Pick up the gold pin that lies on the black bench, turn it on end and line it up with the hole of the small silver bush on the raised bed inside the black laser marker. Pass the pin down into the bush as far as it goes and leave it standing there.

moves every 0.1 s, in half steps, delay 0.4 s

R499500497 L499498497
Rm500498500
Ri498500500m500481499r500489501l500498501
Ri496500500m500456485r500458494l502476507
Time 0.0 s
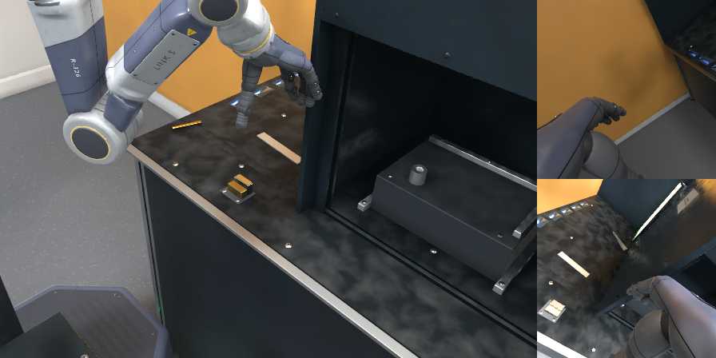C538 R499598421500600500571500570096t515488623i521606624m504606625r487607622l472604602e437604415 L417580587500600500429500430096t515512623i521394624m504394625r487393622l472396602e341574544

Ri495500500m502444462r502436467l506446496
Rm502457456r503447447l507438468
Ri498500500m502481467r502475452l504460454
Rm501495486
Rm500498493l501500485
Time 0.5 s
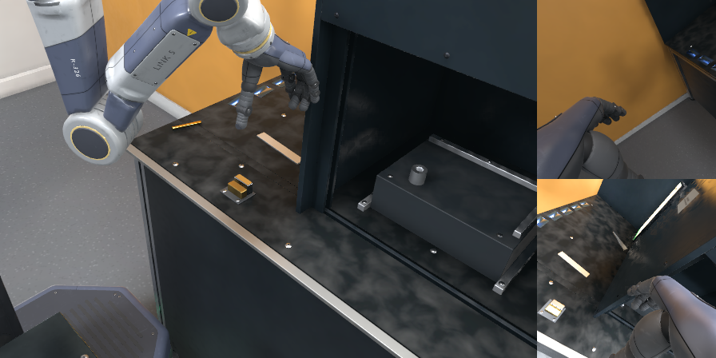C538 R499598421500600500571500570081t515488623i518606624m504563611r488565615l474579609e437604415 L417580587500600500429500430096t515512623i521394624m504394625r487393622l472396602e341574544

Rt500501500i499499500m500500495r500500498l501500494
R490508515500492500500t500509501i499491501l501500496
R476522540500480500500t500512501i500489501
R468532554500472500500t500514500i500485497
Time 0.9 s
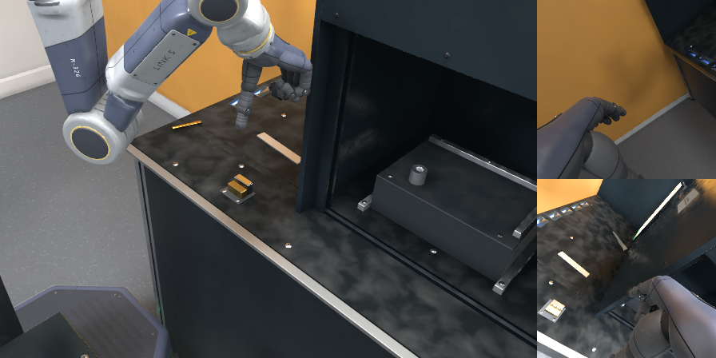C538 R499598421500600500571500570072t515488623i516605624m506543578r490540567l478539563e437604415 L417580587500600500429500430096t515512623i521394624m504394625r487393622l472396602e341574544

R464534559500470500500t500512494i500487490
R464534559503472499500t500513487i501485483
R467534558503472499500t500512484i501489486
R467532556500472500500t501510487i502490492
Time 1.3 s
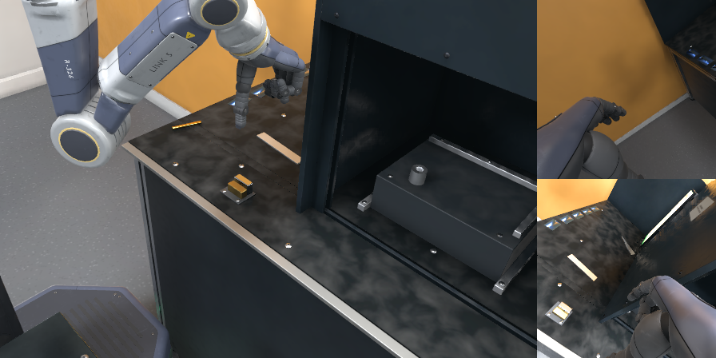C538 R496601427500600499564501577057t515497624i515595625m506544574r490540567l479539560e433605414 L417580587500600500429500430096t515512623i521394624m504394625r487393622l472396602e341574544

R467532556500472500500t501513493i501490498
R467532556502472501500i501489500
R467532556502472501500t501511499i500495500
R468532554501472498500t501504500i500499500
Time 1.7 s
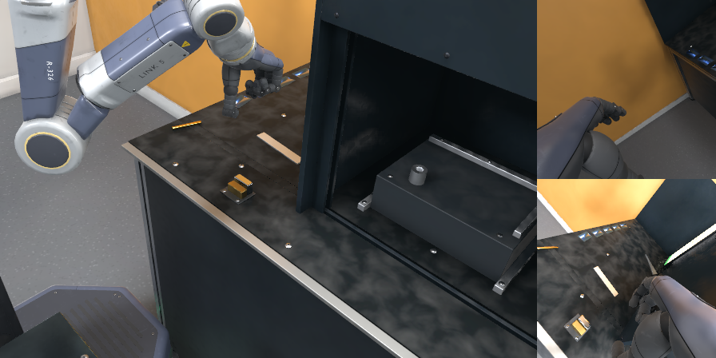C538 R488609440500600500545500589032t516514611i516577609m506544574r490540566l479539560e421604409 L417580587500600500429500430096t515512623i521394624m504394625r487393622l472396602e341574544

R468532554501474498500t500501499i501495497m500500499r500501498l500500499
R468532554502474501500t500495500i501498500m500500501r500501500l501500500
R468532554502472501500t500501500i500498500m500500501
R469530552502472501500t500502500i500498500m500500501r500500501
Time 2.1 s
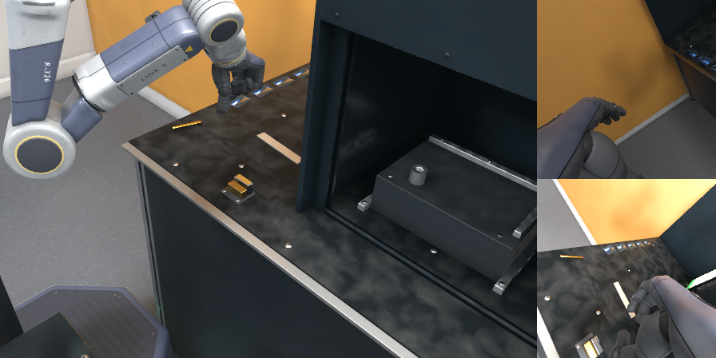C538 R481617455500600499522501597013t517527606i517567608m506544574r490540566l479539560e417603403 L417580587500600500429500430096t515512623i521394624m504394625r487393622l472396602e341574544

R471530553500474500500t501512497i501490496m500500497r500500497l500500498
R471530553501474498500t500501500i500498500m501500500r500499500l499500500
R469530552503474499500t500500501i499503501m500500501
R469528552502474501500m500500502r500500501l500500501
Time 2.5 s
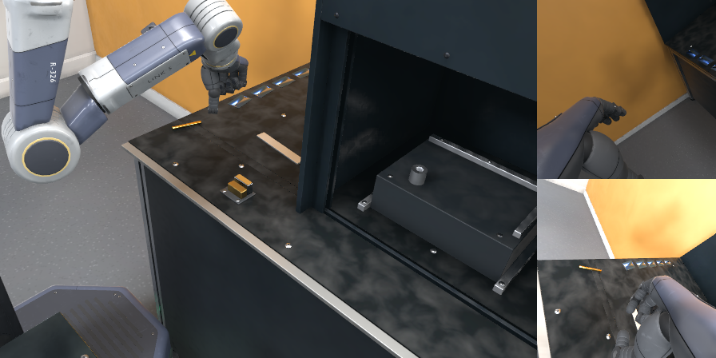C538 R474624467500600500502500600013t517527606i518565607m506544574r490541566l479539560e419604402 L417580587500600500429500430096t515512623i521394624m504394625r487393622l472396602e341574544

R469528552502474501500
R469530550502474501500
R470530548500476500500
R479520537501482498500
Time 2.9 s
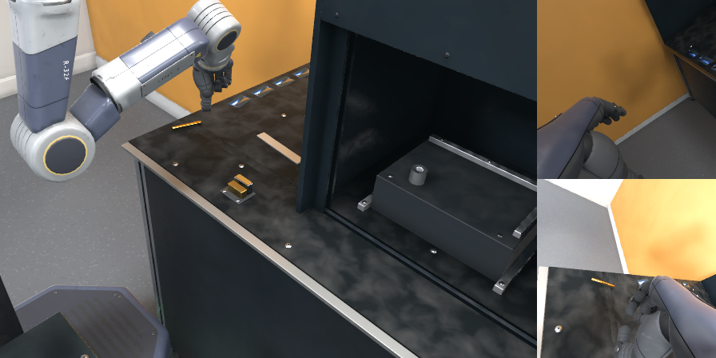C538 R468630478500600500484500599009t517529606i518563607m506544574r490540566l478539559e422604403 L417580587500600500429500430096t515512623i521394624m504394625r487393622l472396602e341574544

hold
R498500499
hold
hold
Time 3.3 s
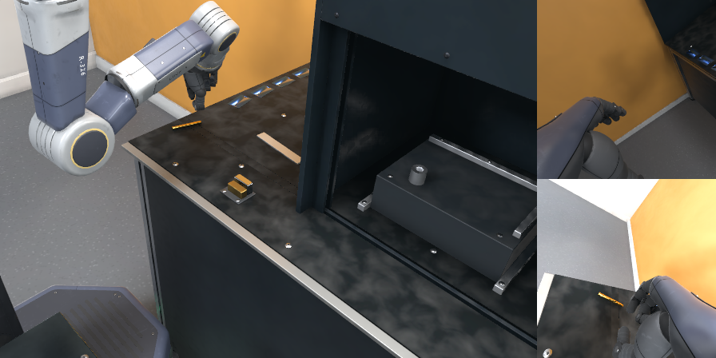C538 R461637490500600499465501594010t517529607i517565607m506544574r490540566l478539559e428605409 L417580587500600500429500430096t515512623i521394624m504394625r487393622l472396602e341574544

hold
hold
R501498496
hold
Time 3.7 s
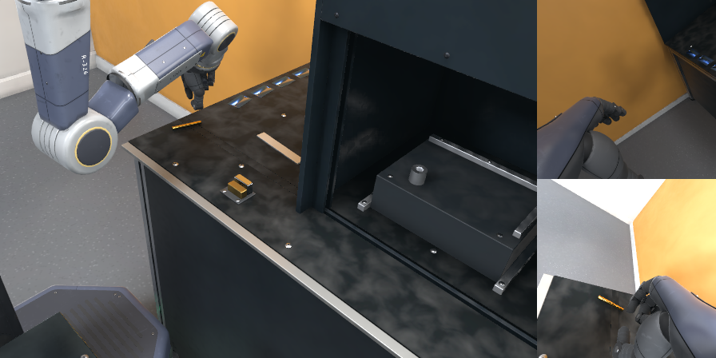C538 R461637490501600500464500593010t517529607i517565607m506544574r490540566l478539559e428605408 L417580587500600500429500430096t515512623i521394624m504394625r487393622l472396602e341574544

L499498497
hold
R499500497
R494504504500498500500
R476520527500494500500
R459538549500490500500
R453548553500490500500
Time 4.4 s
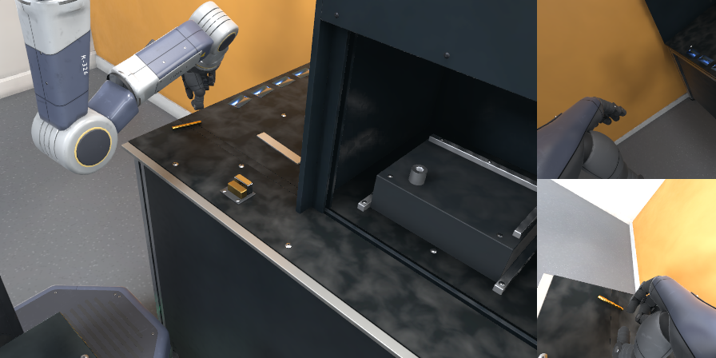C538 R461637490501600500465500593010t517529607i517565607m506544574r490540566l478539559e428605408 L417580587500600500429500430096t515512623i521394624m504394625r487393622l472396602e341574544

R458554546502490501500
R473560530
R486562514502498501500
R494554504
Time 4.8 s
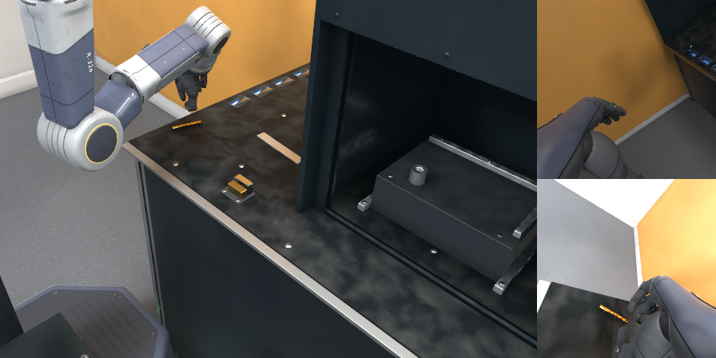C538 R455643497500600499460501591010t517529607i517565607m506544574r490540566l478539559e430605410 L417580587500600500429500430096t515512623i521394624m504394625r487393622l472396602e341574544

R498544499
R501534498
R501524496
hold
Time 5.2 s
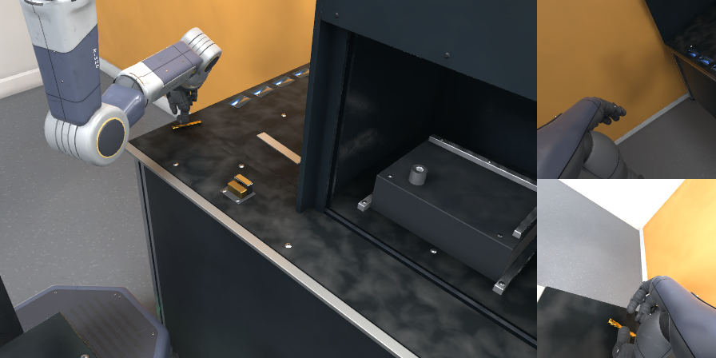C538 R450657504500600500456500590010t517529607i517565607m506544574r490540566l478539559e432605412 L417580587500600500429500430096t515512623i521394624m504394625r487393622l472396602e341574544

R500506496i500500501
hold
hold
Rt500505500i500496501
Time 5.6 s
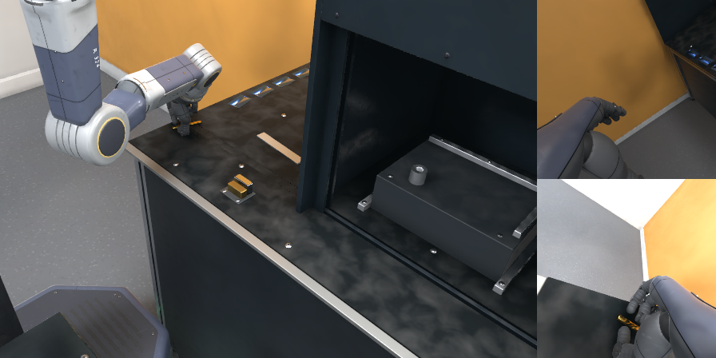C538 R450662504500600500456500590010t517529606i518565607m506544574r490540566l478539559e432605413 L417580587500600500429500430096t515512623i521394624m504394625r487393622l472396602e341574544

hold
Ri500496501
Ri500496501
Ri500496501
Rt500501501i500496501
R500506494t500502501i500496501
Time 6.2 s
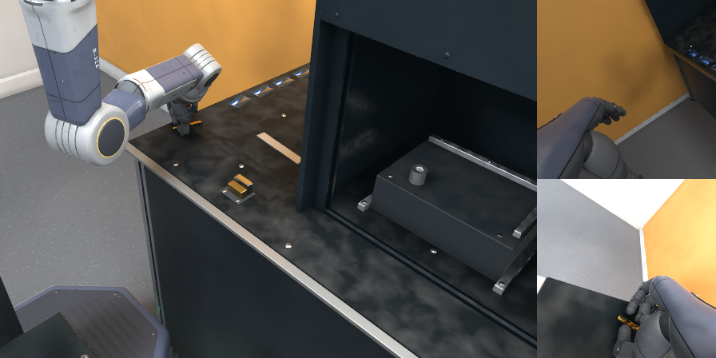C538 R450662504500600501456499590005t517533606i518562607m506544574r490540566l478539559e432605413 L417580587500600500429500430096t515512623i521394624m504394625r487393622l472396602e341574544

Ri500496501
Rt500503500i500496501
Rt500503500i500496501
Rt500499499i500499500
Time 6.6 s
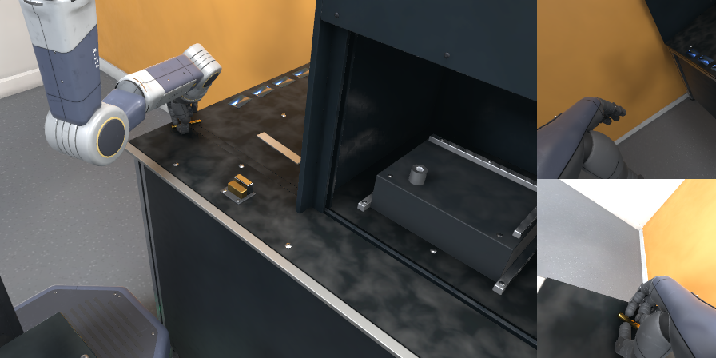C538 R450662504500600501456499590001t517535606i518558607m506544574r490540566l478539559e432605413 L417580587500600500429500430096t515512623i521394624m504394625r487393622l472396602e341574544

Rt501501498i501498498m500500498r500500499l501500499
R500506494t501502498i501497498m500500497r500500497l501500497
R500498494t501503498m500500497
R498488493t500503499m500500497r500500497
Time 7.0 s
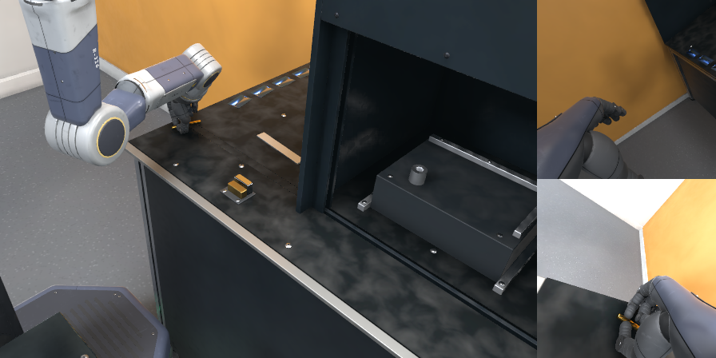C538 R450662504500600501456499590000t517537607i519555608m506543574r490540566l478539559e432605413 L417580587500600500429500430096t515512623i521394624m504394625r487393622l472396602e341574544

R500482496m500500497r500500497l500500498
R501480498m500500497l500500498
R501480498i500497499m500500497r500500497l501501498
R500478500m500500497l501501498
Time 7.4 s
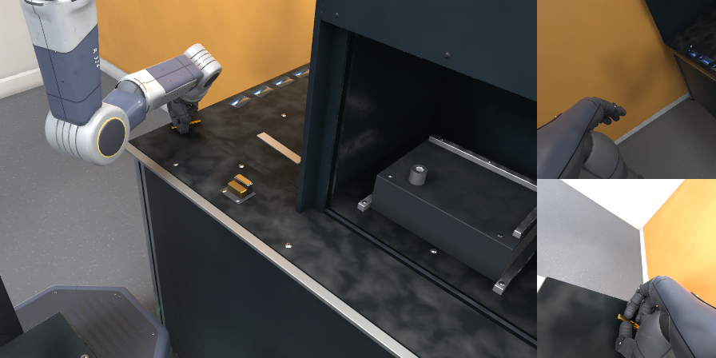C538 R450662504500600500456500590000t518536605i519555607m506544571r490540563l479539557e432605412 L417580587500600500429500430096t515512623i521394624m504394625r487393622l472396602e341574544

R499478497m500500497r500501498
R499478497
Rt501503499i501496498m500501498l500501499
hold
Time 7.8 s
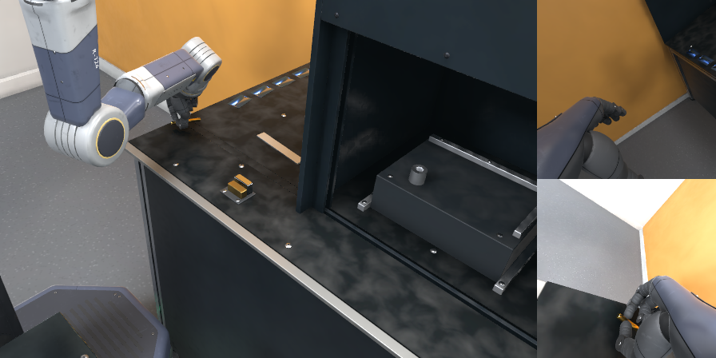C538 R450658504500600500456500590000t517536606i519555607m506544568r490540560l479540555e432605412 L417580587500600500429500430096t515512623i521394624m504394625r487393622l472396602e341574544

Rr500501499
hold
R499492497502502501500
R490466487506510507500
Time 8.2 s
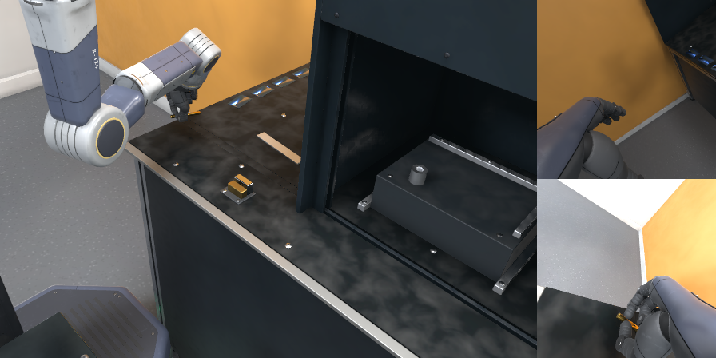C538 R450654504500600500456500590000t518536606i519554608m506544565r490541559l479541553e432605412 L417580587500600500429500430096t515512623i521394624m504394625r487393622l472396602e341574544

R485440473513520511500
R488430459516526515500
R497432447517528517500
R515444435517528517500
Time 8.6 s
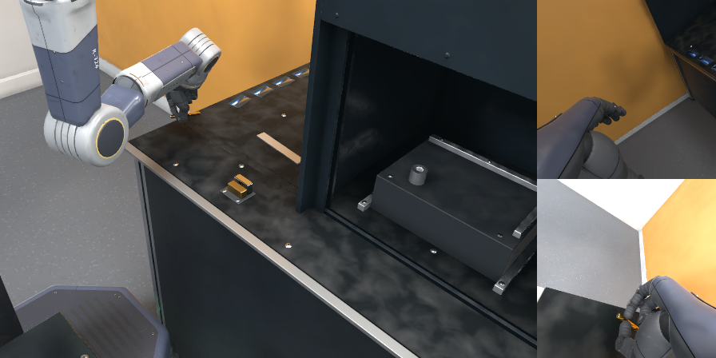C538 R450653503499600501458499591000t518536606i519554608m506545564r490541558l479541553e430605410 L417580587500600500429500430096t515512623i521394624m504394625r487393622l472396602e341574544

R529456426517528517500
R538464420517528517500
R541470417517528517500
R544474416517528517500
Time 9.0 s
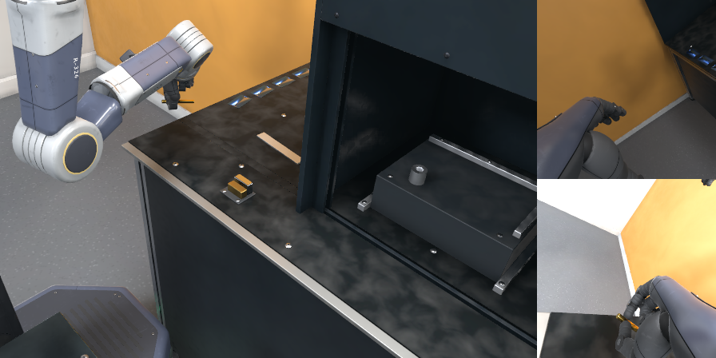C538 R447640496490599512474486596000t518536606i519554608m506545564r490541558l479541553e423604401 L417580587500600500429500430096t515512623i521394624m504394625r487393622l472396602e341574544

R545478419517528517500
R545482419517528517500
R547482420517528517500
R547484420517528517500
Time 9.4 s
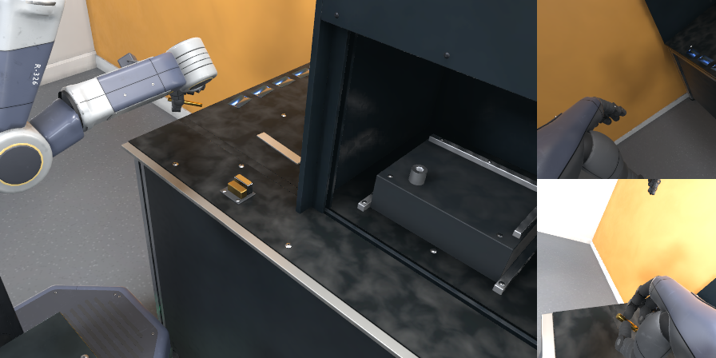C538 R456630478482593530501469595000t518536606i519554608m506545564r490541558l479541553e407598391 L417580587500600500429500430096t515512623i521394624m504394625r487393622l472396602e341574544

R547484420517528517500
R549486420517528517500
R550486421517528517500
R550488421517526517500
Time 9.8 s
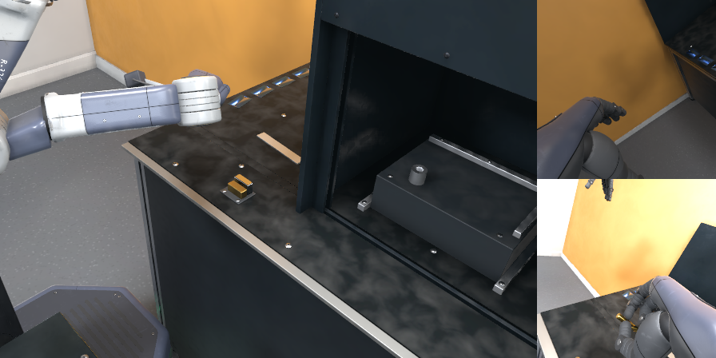C538 R466626461478586547526459587000t518536606i519554608m506545564r490541558l479541553e400597393 L417580587500600500429500430096t515512623i521394624m504394625r487393622l472396602e341574544

R550488421516528519500
R552490424516528519500
R553492424517528517500
R556494428517528517500
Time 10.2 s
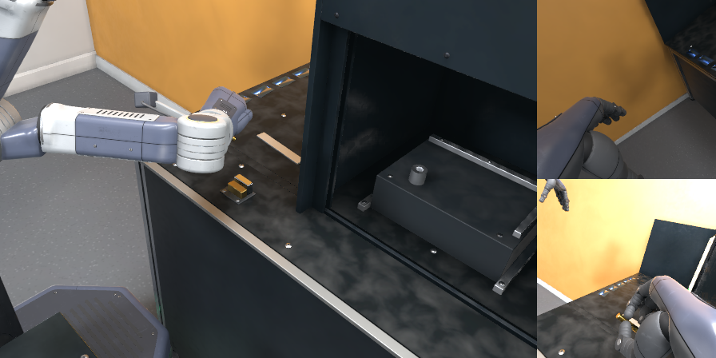C538 R477622444480576562549453573000t518536606i519554608m506545564r490541558l479541553e403599400 L417580587500600500429500430096t515512623i521394624m504394625r487393622l472396602e341574544

R558496428517528517500
R559500431517528517500
R561502432517528517500
R562502434517528517500
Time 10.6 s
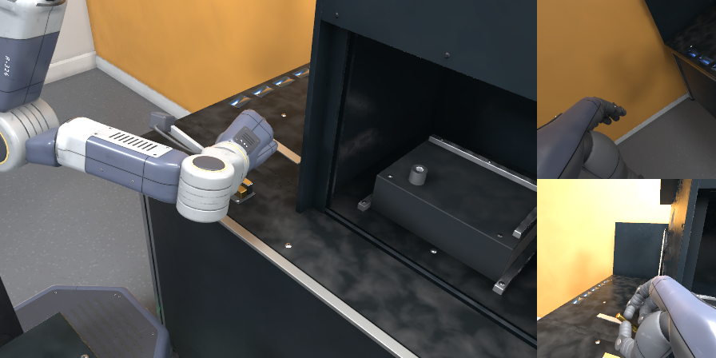C538 R488619428485564575570453554000t518536606i519554608m506545564r490541558l479541553e415603408 L417580587500600500429500430096t515512623i521394624m504394625r487393622l472396602e341574544

R564500435515528517500
R565502438515528517500e575488491
R567502440517528517500e559488482
R568502443517528517500
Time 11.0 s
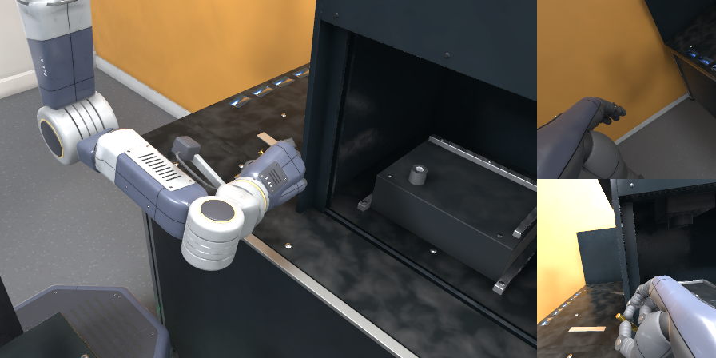C538 R502619413495551586585457530000t518536606i519554608m506545564r490541558l479541553e437604417 L417580587500600500429500430096t515512623i521394624m504394625r487393622l472396602e341574544

R571500446515528517500
R575502452515530517500
R577502462515530517500
R581500480517530517500
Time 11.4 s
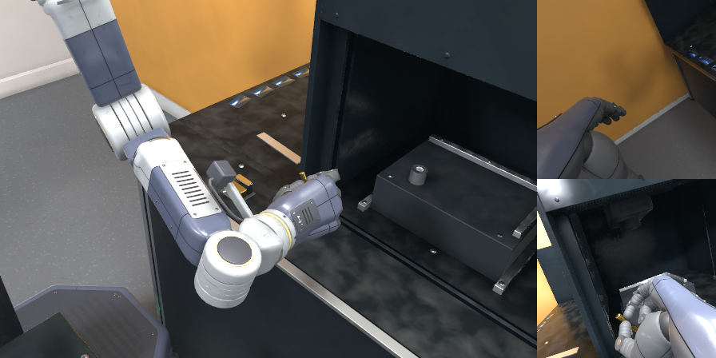C538 R518619400508539592594466506000t518536606i519554608m506545564r490541558l479541553e452601414 L417580587500600500429500430096t515512623i521394624m504394625r487393622l472396602e341574544

R582500500517530517500
R579500524515530517500
R570502545515530517500
R562500556515528517500
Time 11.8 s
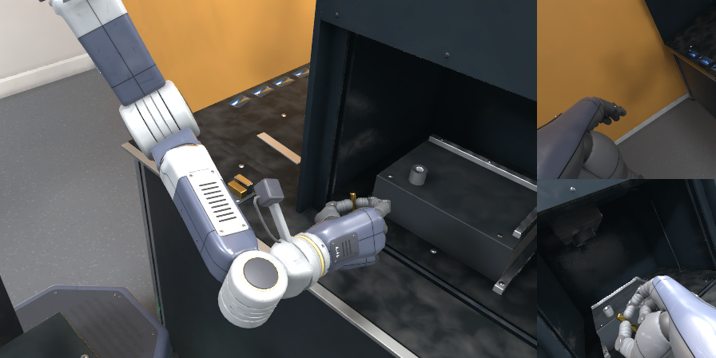C538 R535619391524530593596479482000t518536606i519554608m506545564r490541558l479541553e461598412 L417580587500600500429500430096t515512623i521394624m504394625r487393622l472396602e341574544

R552500559515526517500
R549498556514526514500
R541500548513522511500e483498543
R523500528508514507500
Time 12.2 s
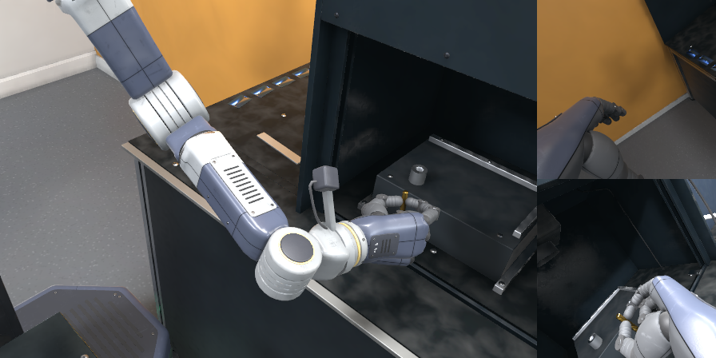C538 R553619397540522589592496460000t518536606i519554608m506545564r490541558l479541553e459598420 L417580587500600500429500430096t515512623i521394624m504394625r487393622l472396602e341574544

hold
hold
hold
hold
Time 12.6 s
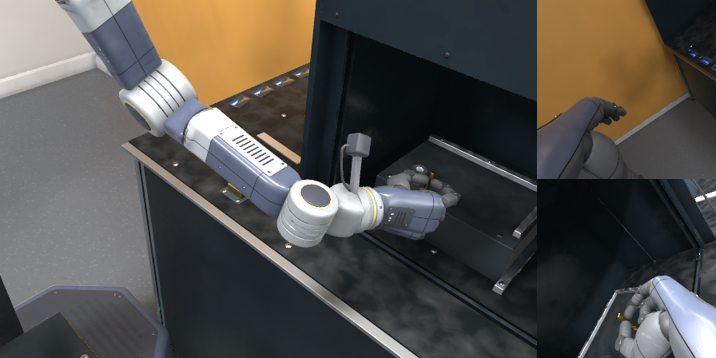C538 R563619408552518583584509446000t518536606i519554608m506545564r490541558l479541553e456598429 L417580587500600500429500430096t515512623i521394624m504394625r487393622l472396602e341574544

hold
R497498501
R497498501
hold
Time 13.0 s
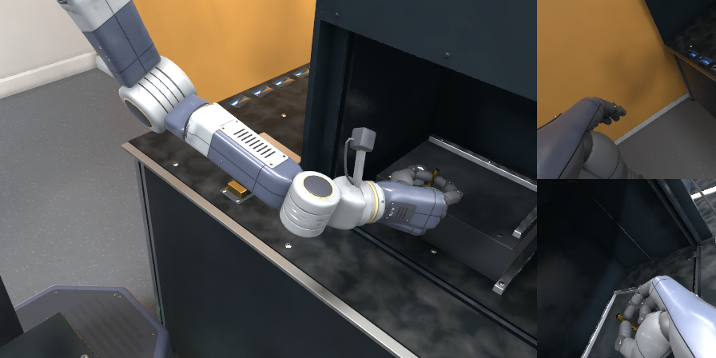C538 R564619408553518583583510445000t518536606i519554608m506545564r490541558l479541553e455598429 L417579587500600500429500430096t515512623i521394624m504394625r487393622l472396602e341574544

R498500499
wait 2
R500496515499500502500
R504494545497498503500
R506494562494498504500t500503500i501496497r499501499l500500499
R504494566494500504500
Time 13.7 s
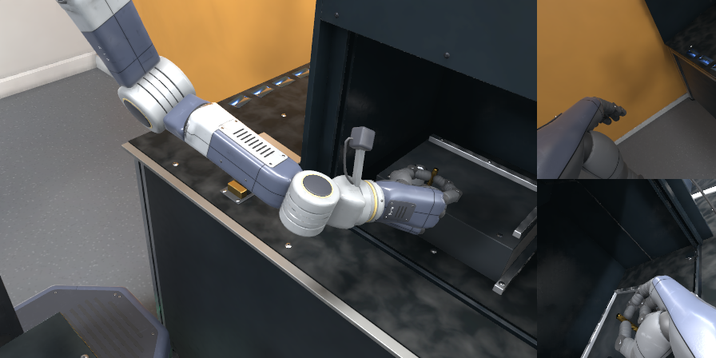C538 R564619409553518583583510445000t518536606i519554608m506545564r490541558l479541553e455598429 L417580587500600500429500430096t515512623i521394624m504394625r487393622l472396602e341574544

R506494562494500504500
R505496558494500504500
R505496553495500502500
R504498549497498503500
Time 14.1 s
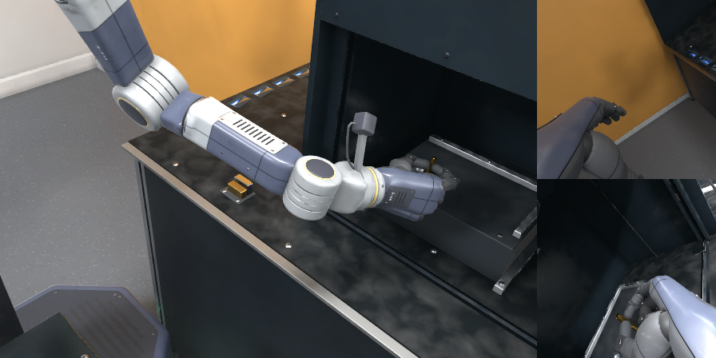C538 R565618419552522583583510445000t518536606i519554608m506545564r490542558l479541552e450599432 L417580587500600500429500430096t515512623i521394624m504394625r487393622l472396602e341574544

R504498534
R501498513499500502500
hold
hold
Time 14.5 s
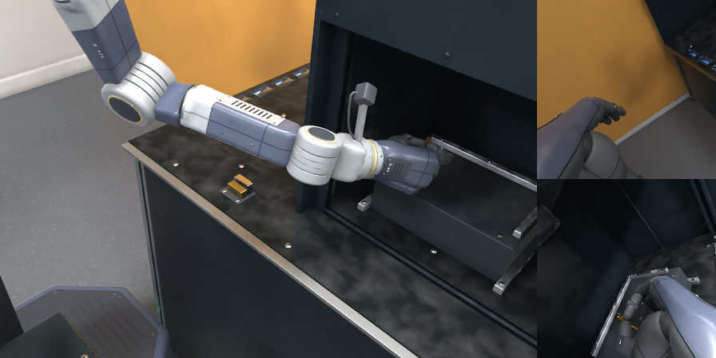C538 R566618432551527582583510445000t518536607i520554607m506545564r490542557l478541552e447599435 L417580587500600500429500430096t515512623i521394624m504394625r487393622l472396602e341574544

hold
hold
hold
R499500497
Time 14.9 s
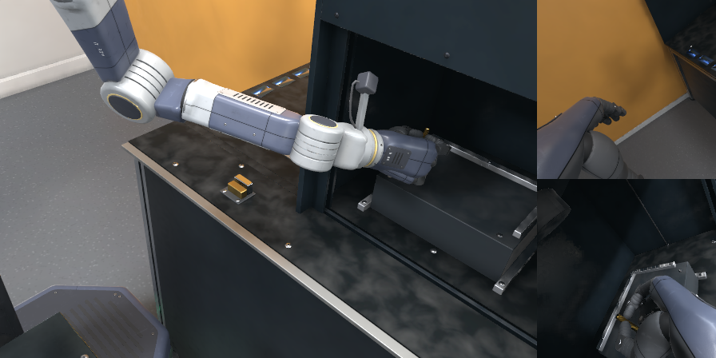C538 R566618435550528582583511445000t518536607i520554607m506545564r490542557l478541552e446598436 L417580587500600500429500430096t515512623i521394624m504394625r487393622l472396602e341574544

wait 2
R501500498
R507508503502500501500
R518518509503502503500
R522518511
R520512510
R514508508
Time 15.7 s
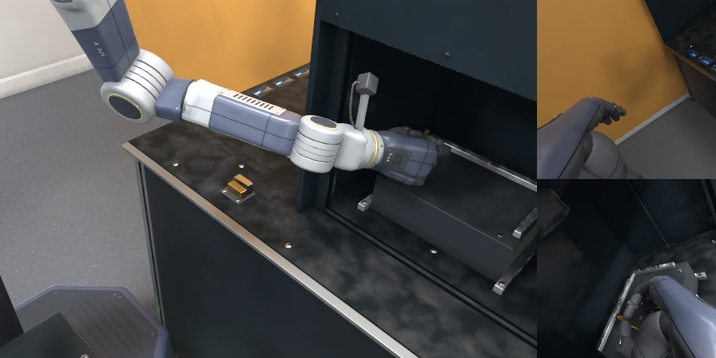C538 R567618435550528582583511445000t518536607i520554607m506545564r490542557l478541552e447598436 L417580587500600500429500430096t515512623i521394624m504394625r487393622l472396602e341574544

R512504507
R511504504
R511504504
R507502503
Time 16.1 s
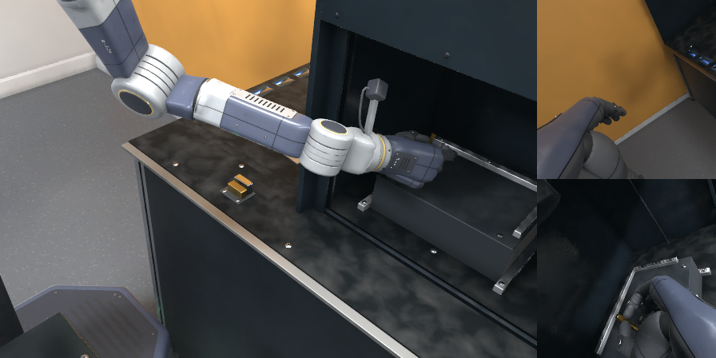C538 R571622437551528582582513445000t518536607i520554607m506545564r490542557l478541552e452596437 L417580587500600500429500430096t515512623i521394624m504394625r487393622l472396602e341574544

R502502501
R497504497
R495504496501500498500
R490502494504500491500
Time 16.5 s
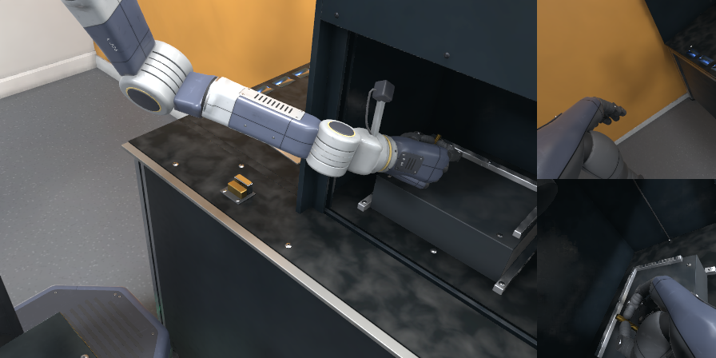C538 R574623439551528582582513445000t518536607i520554607m506545564r490542557l478541552e454595438 L417580587500600500429500430096t515512623i521394624m504394625r487393622l472396602e341574544

R484498492506500485500
R482500491507498483500
R484502492507498483500
R492502493
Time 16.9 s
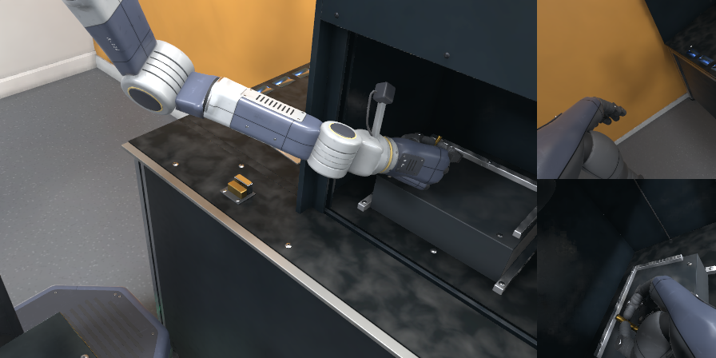C538 R574624438551527582582512445000t518536607i520554607m506545564r490542557l478541552e453596437 L417580587500600500429500430096t515512623i521394624m504394625r487393622l472396602e341574544

R497500497
Rt501504498i500497498
hold
R498500499501500498500
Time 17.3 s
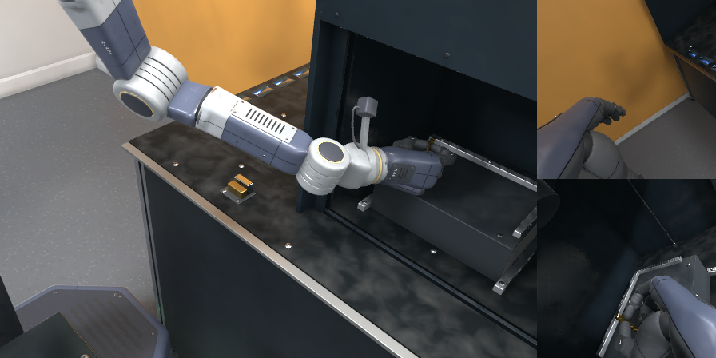C538 R571624437553518583584505446000t518536607i520554607m506545564r490542557l478541552e451597435 L417580587500600500429500430096t515512623i521394624m504394625r487393622l472396602e341574544

R494504498502500494500
R490508494504500491500
R490512492504500491500
R494512493503500493500
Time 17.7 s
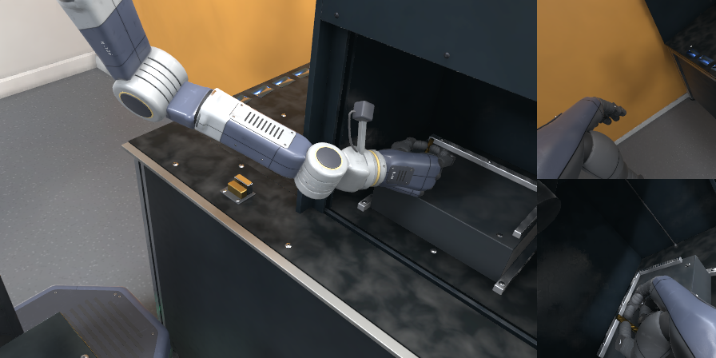C538 R571624437553517583584504446000t518536607i519554607m506545564r490542557l478541552e452597435 L417580587500600500429500430096t515512623i521394624m504394625r487393622l472396602e341574544

R495512496
R496512499
hold
hold
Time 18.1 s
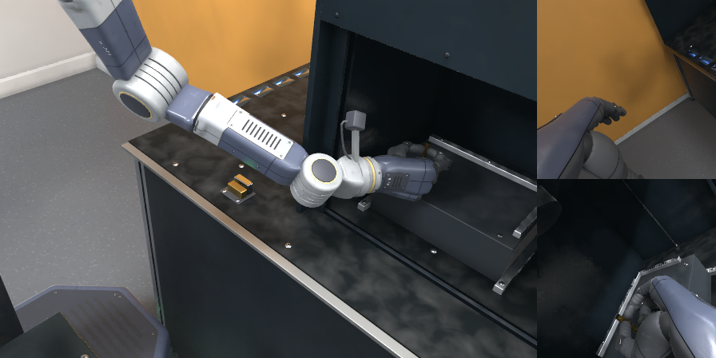C538 R569626436554512583584500446000t518536607i519554607m506545564r490542557l478541552e452597435 L417580587500600500429500430096t515512623i521394624m504394625r487393622l472396602e341574544

hold
Rt500502499i500498499
Rt501500500i500499500
Rt500498500i500502500
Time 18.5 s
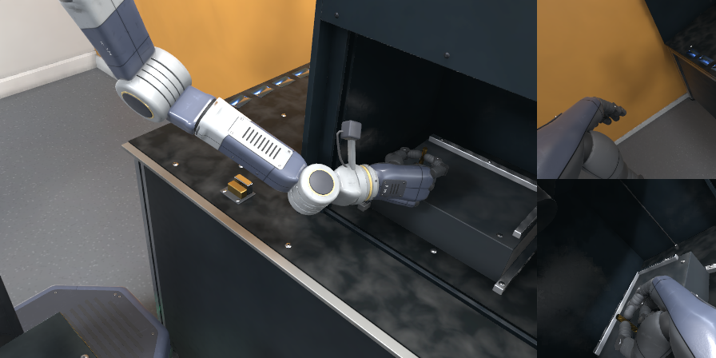C538 R569628436554511583584500446000t518536607i519554607m506545564r490542557l478541552e453597435 L417580587500600500429500430096t515512623i521394624m504394625r487393622l472396602e341574544

Rt500497500i500503500
Rt500495500i500505500
Rt500491500i499511500m500499504r500499502l500499502
Rt499493500m500500506r500499504l500499504
Ri498507500m500500506l500499503
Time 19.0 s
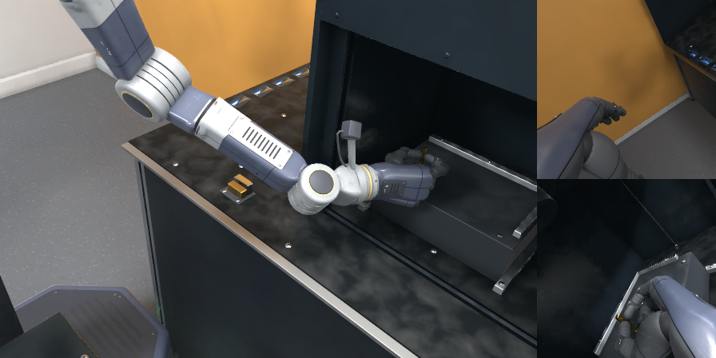C538 R569628436554511584584500446001t518535607i519556607m506545564r490542557l478541552e453597435 L417580587500600500429500430096t515512623i521394624m504394625r487393622l472396602e341574544

Rm500500506l501498503
Rr500500502l501498503
R493496491r500500502
R484492476m500500501r500500502
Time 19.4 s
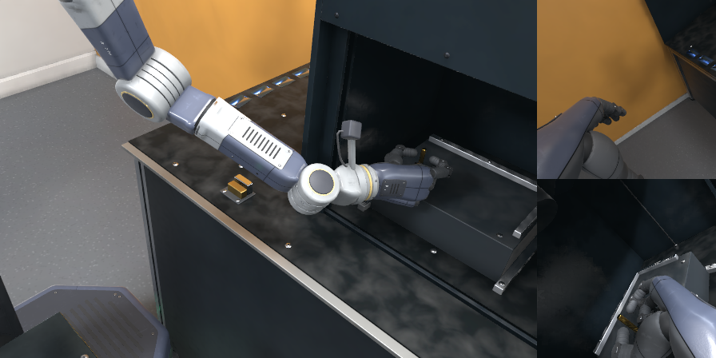C538 R569628436554511584584500446014t517527607i518566607m506544570r490541561l478540555e453597435 L417580587500600500429500430096t515512623i521394624m504394625r487393622l472396602e341574544

R474488462m500500501r500500502l500500501
R468484451r500500502l500501501
R466482446r500500502
R463480442l500501501
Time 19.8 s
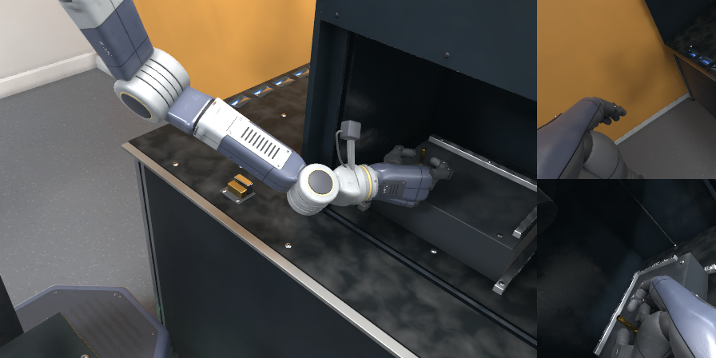C538 R568627434554511584584500446014t517526607i517567608m506544573r490541563l479538558e452597434 L417580587500600500429500430096t515512623i521394624m504394625r487393622l472396602e341574544

R460478439r500499501
R457474436r500499501
R455472433
R454472430
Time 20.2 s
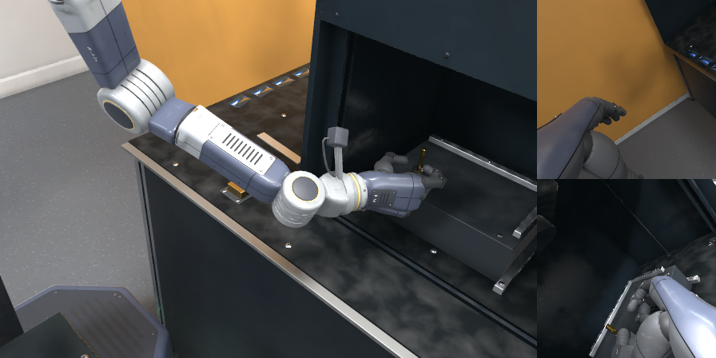C538 R560624422554511583584500446014t517526607i517567608m506544574r490541565l478539559e445601429 L417580587500600500429500430096t515512623i521394624m504394625r487393622l472396602e341574544

R463480447e490502487
R482490474
hold
hold
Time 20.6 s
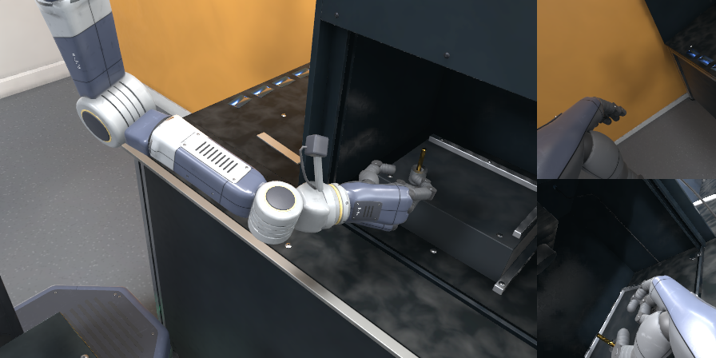C538 R550618408554511583584500446014t517526607i517567608m506544574r490540566l478539559e438603423 L417580587500600500429500430096t515512623i521394624m504394625r487393622l472396602e341574544

hold
hold
hold
hold
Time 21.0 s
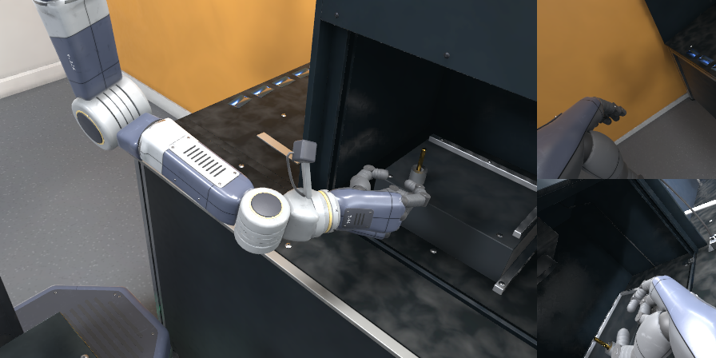C538 R548617405554511584584500446014t517526607i517567608m506544574r490540566l478539559e438603423 L417580587500600500429500430096t515512623i521394624m504394625r487393622l472396602e341574544

hold
hold
hold
hold
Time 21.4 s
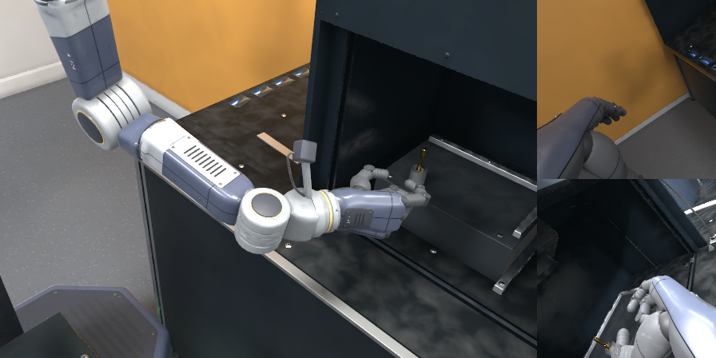C538 R548617405554511584584500446014t517526607i517567608m506544574r490540566l478539559e439603423 L417580587500600500429500430096t515512623i521394624m504394625r487393622l472396602e341574543

hold
hold
hold
hold
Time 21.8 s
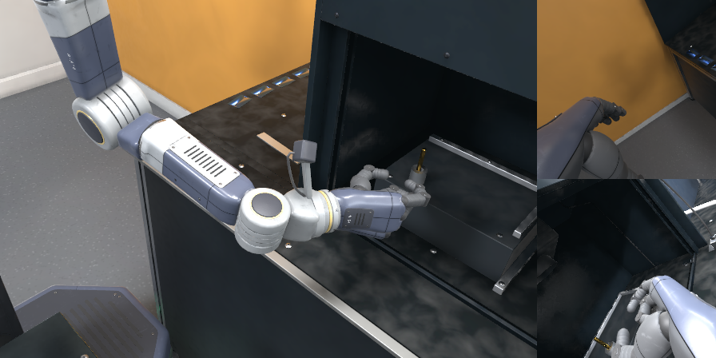C538 R548617405554511584584500446014t517526607i517567608m506544574r490540566l478539559e439603423 L417580587500600500429500430096t515512623i521394624m504394625r487393622l472396602e341574543

hold
hold
hold
hold
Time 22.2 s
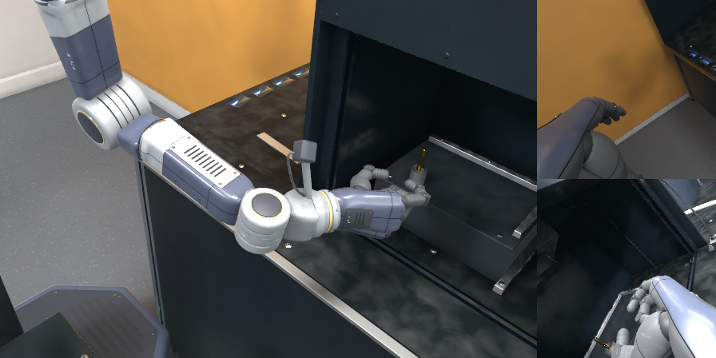C538 R548617405554511584584500446014t517526607i517567608m506544574r490540566l478539559e439603423 L417580587500600500429500430096t515512623i521394624m504394625r487393622l472396602e341574543

done
